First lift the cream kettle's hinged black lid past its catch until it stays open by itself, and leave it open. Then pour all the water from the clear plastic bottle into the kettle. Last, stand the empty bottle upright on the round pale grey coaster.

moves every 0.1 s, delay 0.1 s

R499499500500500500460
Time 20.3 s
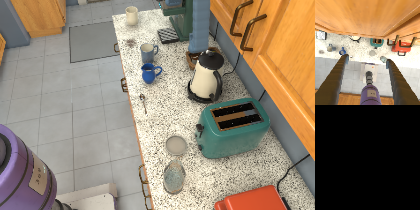C553 R518599387500600500524500403190e420488341

R501503504502500499460
R505512510505499497460
R508522518508498495460
R511531526512498493460
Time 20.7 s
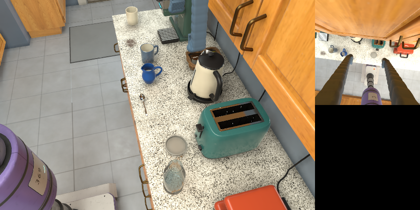C553 R520605392503600507526506404150e419487340

R513535532513499491460
R513536535513499490460
R512534537513499489460
R512533538513500488460
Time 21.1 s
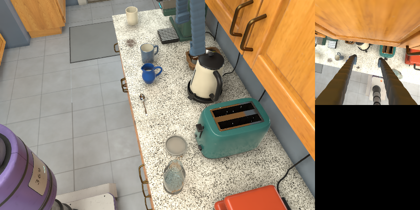C553 R526622407515596524529519406106e417486339

R513533537511501486460
R514533536509502485471
R515534536507502484500
R517535534505503484500
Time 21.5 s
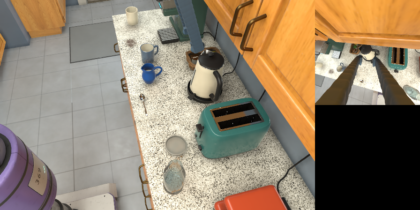C553 R533637423534587535532525408055e417487343

R516532528503503485500
R514527523501502486500
R513522521499502487500
R514522524498502487500
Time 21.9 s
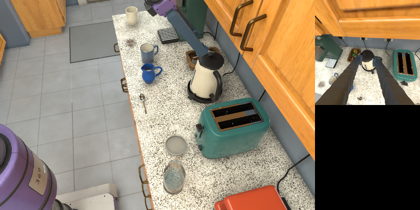C553 R540652434554577535533518408055e422492353

R516528530495502485500
R515530530494502485500
R512524526495501486500
R507515519496500489500
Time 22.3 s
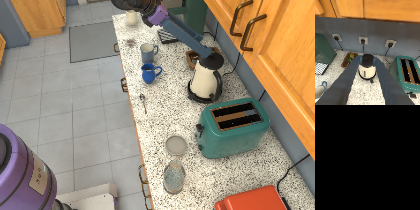C553 R546663445567569528533505406055e429503373

R503509514497500493500
R502505508499500496500
R501501503500500498500
hold
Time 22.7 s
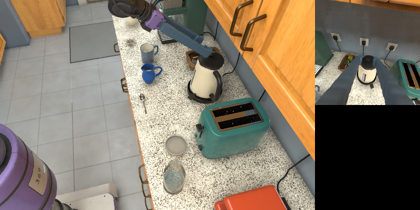C553 R548667449572565525533500406055e431508380

R498498500
hold
R503501500500500500490
R509506502
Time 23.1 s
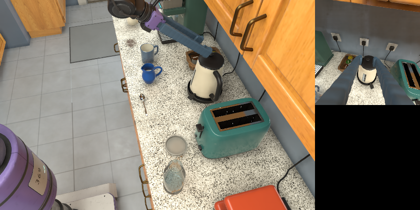C553 R549668449572565526533500406046e432508381

R516514505
R524520508500500499500
R524520508
R517514505
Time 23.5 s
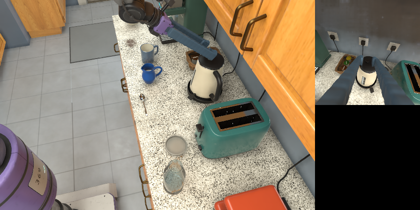C553 R558676452572565525533500406045e440516385

R510506502
R506502501
R503501501
hold
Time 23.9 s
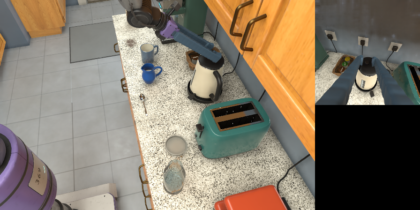C553 R561679453572564525533500406045e443519387

hold
R499497500
hold
R499498500500500500460
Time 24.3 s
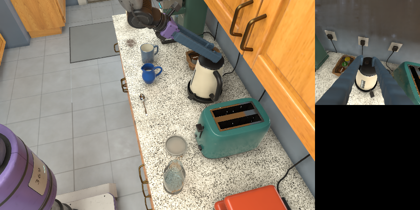C553 R561679453572564525533500406045e443520387

R499497500500500500460
R499497500500500500462
R499498499
hold
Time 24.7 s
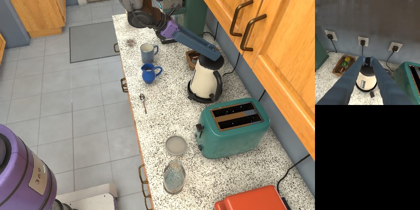C553 R561679453572564526533500406022e443519387

hold
R499497498502500500500
R500495497506500501500
R500492496510500502500
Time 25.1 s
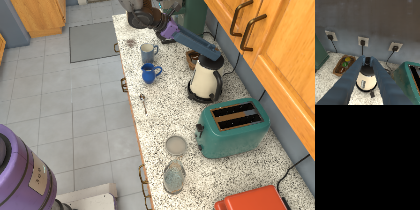C553 R561678452572563529533505406022e444519385

R501490494514500504500
R501489493516500504500
R501489492516500504500
R501490492516501504500
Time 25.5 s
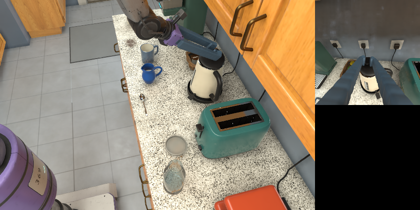C553 R562674450568559543533527410022e448516375

R502490491516501504500
R502491490516501504500
R501491490516500504500
R502492489516500505500
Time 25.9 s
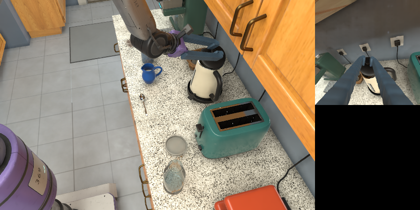C553 R563670447565551557531550419022e456518365

R502493489516500504500
R502493489516500504500
R502494489516500504500
R502495488516500504500
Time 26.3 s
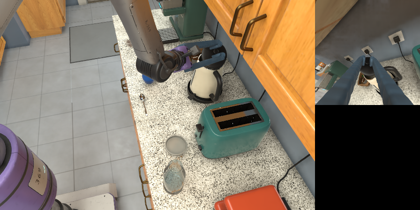C553 R564667442561540568527571435022e466524357

R502495488516500504500
R502496488516500504500
R502497488516500504500
R502498488516500504500
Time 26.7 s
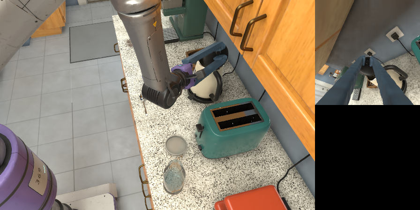C553 R565666438559525577522586454022e478534349

R501498488516501504500
R501499488516501504500
R501500488515500504500
R501500490513500504500
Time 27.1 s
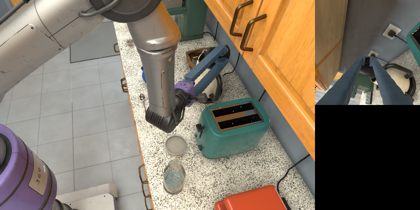C553 R567666432558507581516597480022e489549343

R500500492510500503500
R500499495505500502500
hold
hold
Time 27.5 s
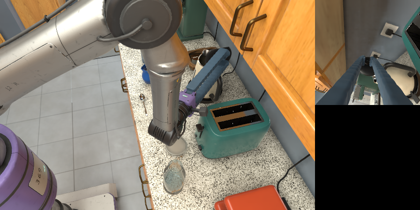C553 R567666430558502582514598487022e494556341

R499498499500500500540
R499498499500500500540
R499498499500500500539
hold
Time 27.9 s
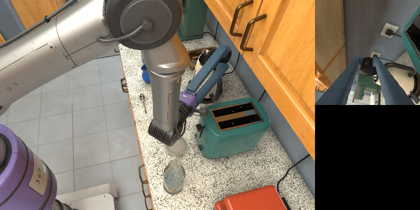C553 R567666430558502582514598487064e494557341

hold
R499499500
R497499498
R493498490499500500500
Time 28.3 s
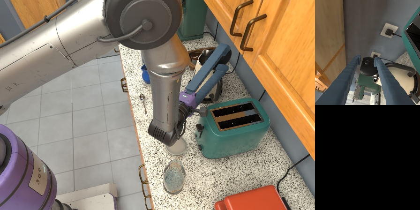C553 R567666430558502582514598487070e494557341

R488497479498499498500
R482495467496498496500
R479495457494497494500
R477495452493495492500
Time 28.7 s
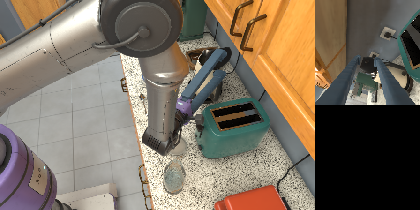C553 R560666417557505582520596481070e494553329

R478495451493494491500
R479496451493494491500
R479496451493494490500
R478496450492495490500
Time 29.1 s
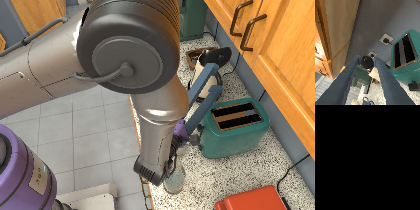C553 R551665395552506585534590473070e492550305

R479498450492495490500
R479498452492494490500
R479499451492494491500
R478499450492494490500
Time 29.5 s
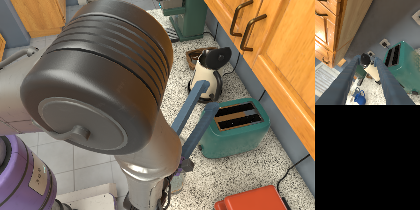C553 R542665374548509587548580465070e486547283

R478500451493494490500
R479502451493494490500
R479503450492494490500
R478504451492494490500
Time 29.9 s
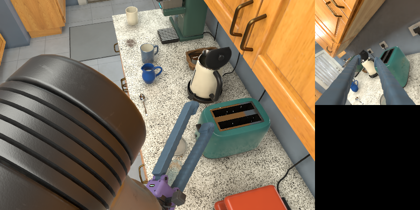C553 R533666353543512589563567461070e478546262

R477506452492494489500
R478509453492494489500
R478512453492495489500
R477515454492495489500
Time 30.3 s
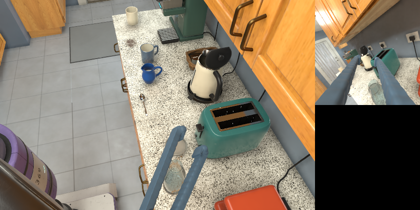C553 R524670332539515591575551459070e469547245

R478518455492494488500
R479523457492494488500
R479528461491495488500
R481534466491495488500
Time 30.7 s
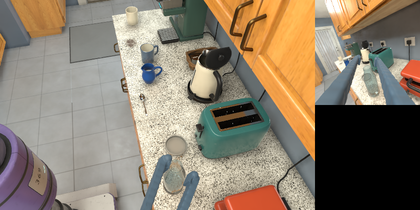C553 R515681313536519591586531460070e461554230

R482539471491495488500
R485544477491496489500
R487545483492497489500
R490539490493498491500
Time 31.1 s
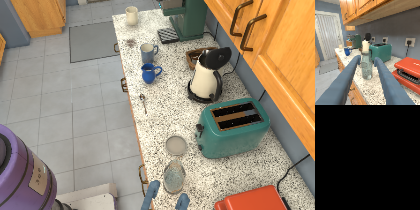C553 R508700303534523591592510463070e459569219

R494531494494499494500
R496522497495499496500
R497513498496499497500
R498506499
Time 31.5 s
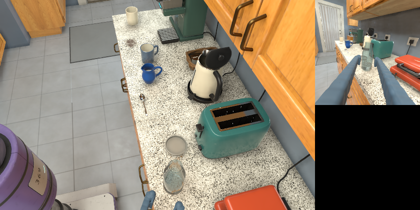C553 R506711301535525590593500464070e460577215

hold
hold
hold
hold
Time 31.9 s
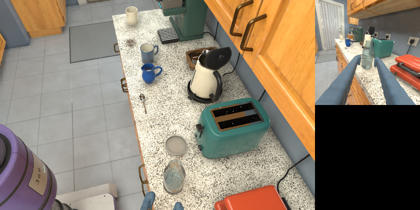C553 R506711301535526590593500464070e460577216

hold
R499496500
hold
hold
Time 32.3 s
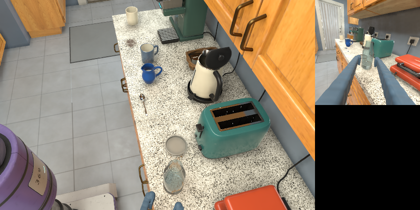C553 R506711301535526590593500464070e459576216

hold
R502500505500500500540
R505502513500500500540
R510505524500500500537
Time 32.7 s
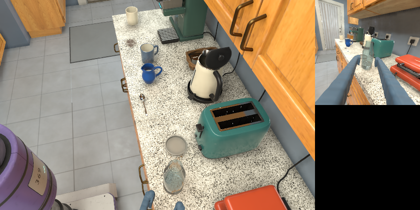C553 R507712304534526590593500464099e461577217

R513508533
R515510537
R515510537
R511508529
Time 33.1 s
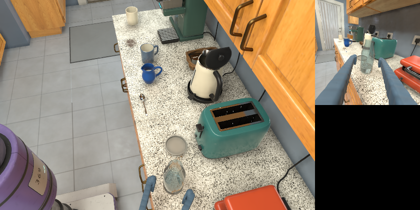C553 R513716319534526590594501465112e472581227

R507505520500501499500
R504501511
R502500506
R501499503
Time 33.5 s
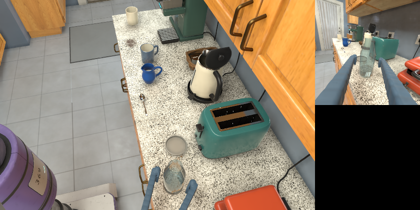C553 R516718325534526590593500464112e477583231

hold
hold
hold
hold
R499498500500500500460
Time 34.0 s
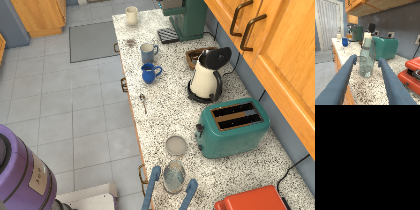C553 R516718325535526590593500464112e477583232

R499498500500500500460
R499498500500500500460
R499498500500500500460
R499498500500500500490
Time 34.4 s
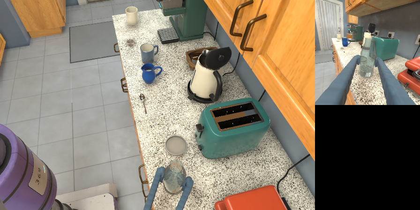C553 R516718326535526590593500464077e477583232

R499498500500500500490
R499494501500500501490
R500487505
R499478515501500503500
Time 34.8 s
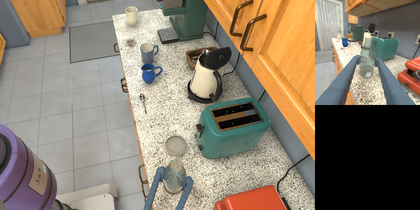C553 R516716326535526590593501464077e477581233

R499470529503500507500
R498469541504499509500
R498473546505499510500
R498477547506499510500
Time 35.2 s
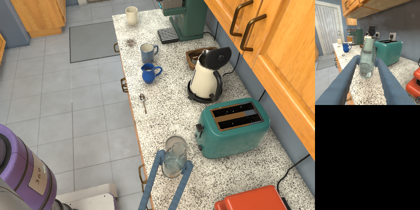C553 R515704345530527591592517464077e481569246

R497480547506500510500
R496481549505500510500
R496483549505500510500
R496484549505499510500
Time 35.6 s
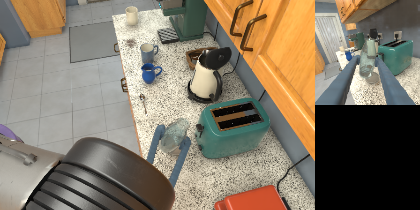C553 R514698364527525593589531466077e488563264

R496485549505499510500
R496486550505500511500
R496487549504500511500
R496488549504500511500
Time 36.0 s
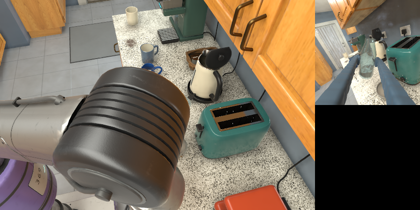C553 R513693386522523595582548469077e494560284

R497489550505500511500
R498489551505501510500
R498489550505501510500
R499489549505500511500
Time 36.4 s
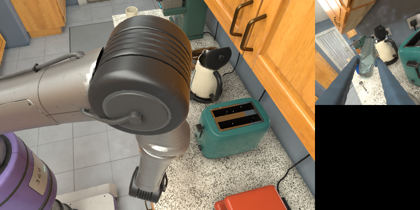C553 R512689409518520596573563473077e497560306

R500490550505500512500
R502491550504500511500
R503491550504501511500
R505490549505501512500
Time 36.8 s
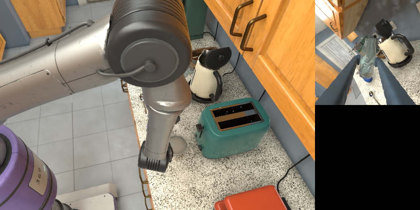C553 R513686431514517598561576478077e497560327

R509490548505501512500
R514490547505501513500
R519488546505502513500
R521488539505502512500
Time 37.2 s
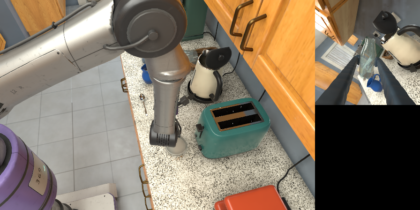C553 R519682452511512599544588484077e495562345

R521490529504502510500
R518492519503502507500
R514493512502502505500
R508495506501502503500
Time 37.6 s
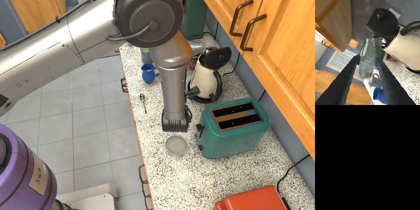C553 R527679463510509599532594488077e495564352

hold
R500497500
hold
hold
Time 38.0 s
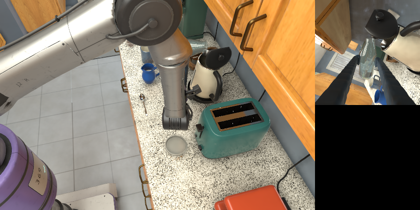C553 R527679463511509599532594488077e494563352

R499495499503500506500
R498491500505500512500
R498490500506500514500
R499490500506500513500
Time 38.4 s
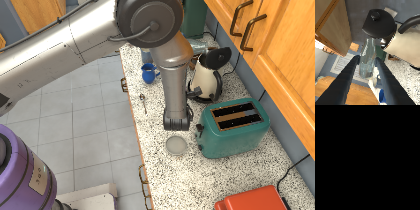C553 R527677463510505599518598493077e495565352

R499491499505500512500
R500492499505500511500
R500494499504500509500
R500495499503501506500
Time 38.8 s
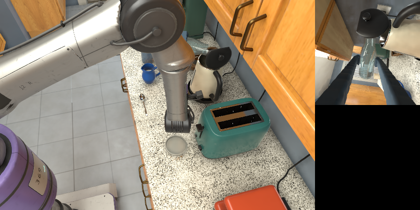C553 R528674463510500600501600500077e496568352

R500494499502501504500
R499495499501500504500
R500495499501499504500
R500495499502500504500
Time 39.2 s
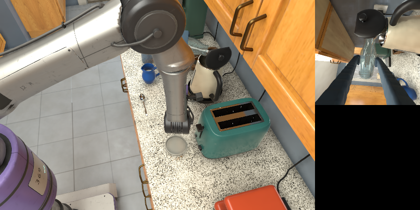C553 R528673463510499599495600502077e496568352

R500496500502500504500
R500496500502500503500
R500495499502500503500
R500494499502500504500
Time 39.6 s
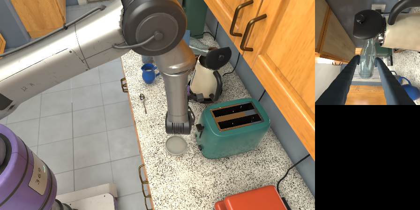C553 R529672463510496599489599505077e497570352

R500494499502500505500
R501494499502500506500
R502492498503500508500
R503489498504500509500
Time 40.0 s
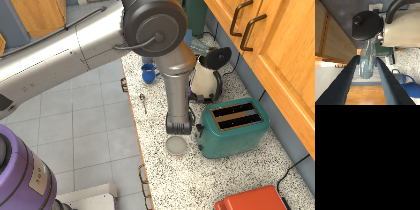C553 R530670462510494599479597508077e497570351

R504487497504501511500
R506486497505501513500
R506486497506500513500
R507486496506500513500
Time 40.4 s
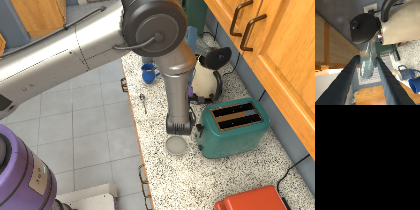C553 R532665461512489599461591515077e497570351

R508487496506500513500
R507487496505500512500
R505492497503500508500
hold
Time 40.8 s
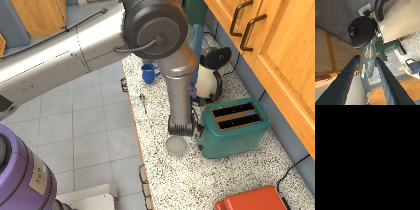C553 R536661460514485598446582520077e498570350

R499498500501501500500
hold
hold
hold
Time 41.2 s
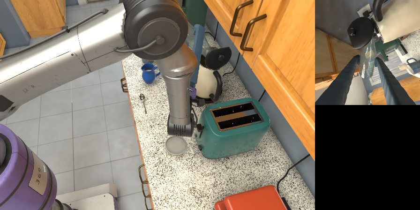C553 R536661460515485598446582521077e498571351

hold
hold
hold
R498498499
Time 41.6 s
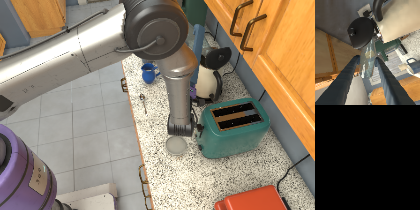C553 R536661460515485598446582521077e498571350

hold
hold
hold
R497499502498499497500
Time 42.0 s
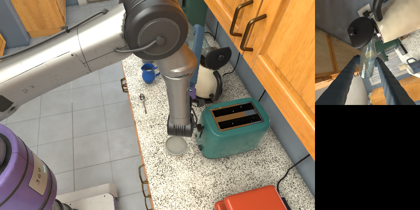C553 R536661460515485598446582521077e498571350

R494501503496499493500
R491504503495499488500
R489507503494500485500
R489508504493500484500
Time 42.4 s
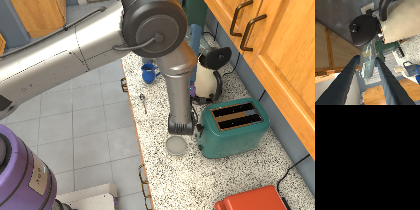C553 R532664462512490599464592514077e497569351

R489509503493499484500
R487508501493499484500
R485509498493500483500
R480509494493500483500
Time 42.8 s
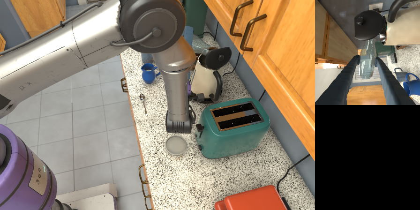C553 R527668462511496599485599505077e496566351

R476510489494499484500
R476510483494499484500
R477510479494499484500
R477509475493499484500
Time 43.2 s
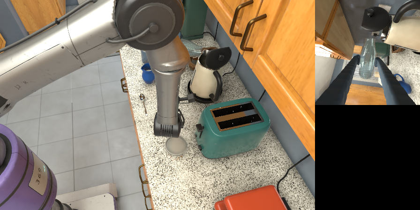C553 R518673455512503599510599496077e495562347

R477510471493499484500
R480510468493499484500
R482510466494499484500
R485510464494499484500
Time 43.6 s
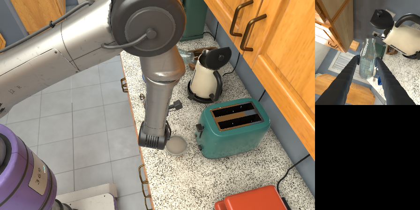C553 R509678441514510598534593486077e496560337

R487510462493499484500
R489509460493499484500
R491509459493500484500
R493510459493500484500
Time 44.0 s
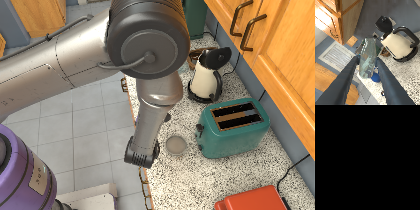C553 R504683424519516597555580476077e497559322

R495510459493500484500
R498509458493500484500
R500510458492501484500
R503510459492501484500
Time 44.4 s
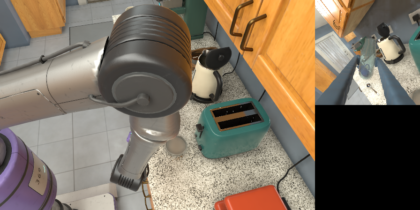C553 R504689406525521595573560468077e497561304

R505511460492500485500
R507511460493500485500
R509511461493501484500
R511512463492501484500
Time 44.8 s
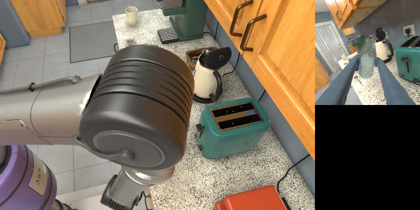C553 R507694388531524592585537462077e496564286

R514513465492501485500
R517515466492501484500
R519517468492502484500
R519518475493502487500
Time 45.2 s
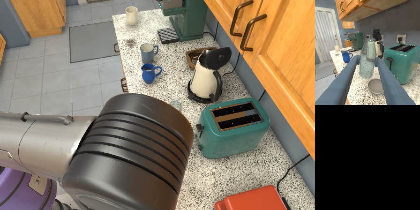C553 R514702374538525589590511458077e494569272

R517517483494501491500
R512513491496501495500
R507509495498501498500
R503504499499501499500
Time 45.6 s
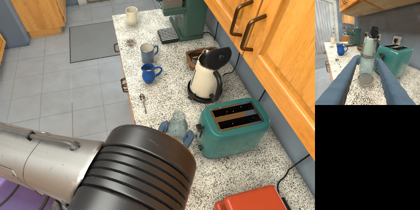C553 R520709369541526587590501457077e495575269

hold
hold
hold
R499506501500501500500
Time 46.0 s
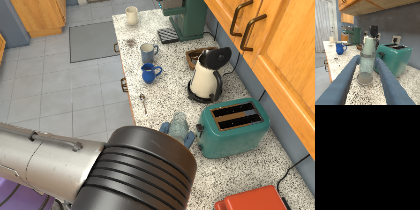C553 R521710369542527587590500457077e495575269

R500514502
R500513502501501499500
R499507501
R499503500
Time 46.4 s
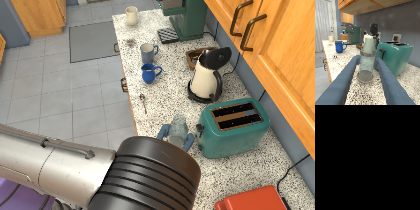C553 R521715369543525587590500456077e497583269

hold
R499499500
hold
R499498500
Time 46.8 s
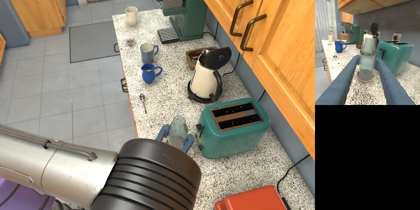C553 R521716370543526587590500456077e498583270

hold
hold
hold
R499498500500500500529
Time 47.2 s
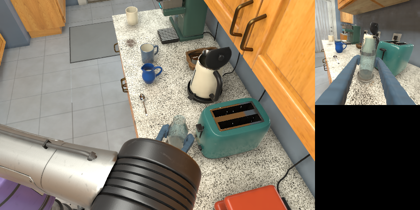C553 R521716370543526587590500456077e498583270

hold
hold
hold
R497497495
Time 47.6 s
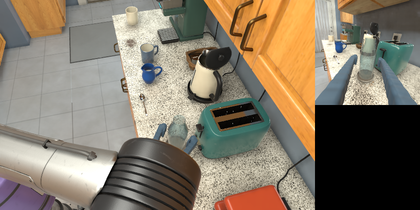C553 R521716370543526587590500456106e498583270

R492494486
R486490475
R481487465
R479485459
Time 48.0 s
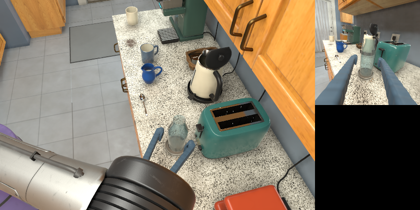C553 R516713360544526586589500455106e492580257

R478485457
R479487463
R484489471
R491493481
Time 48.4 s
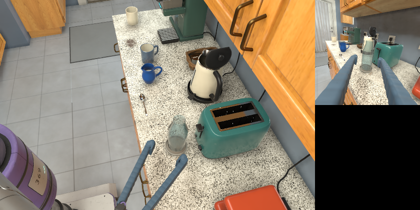C553 R507708343544526586589500455106e479575239

R496496493
R499498500
hold
hold
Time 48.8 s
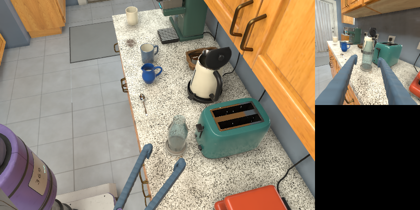C553 R507707342543526587590500456106e478574238

hold
hold
hold
hold
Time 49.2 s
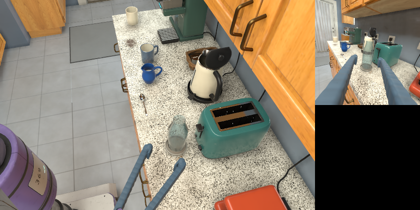C553 R507707342543526587590500456106e478574238

hold
hold
hold
hold
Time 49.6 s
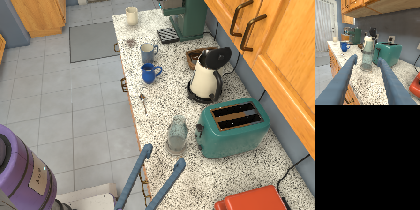C553 R507707342543526587590500456106e478574238

hold
hold
hold
hold
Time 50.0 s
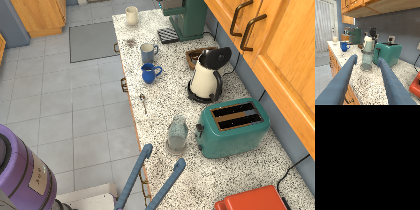C553 R507707342543526587590500456106e478574238

done
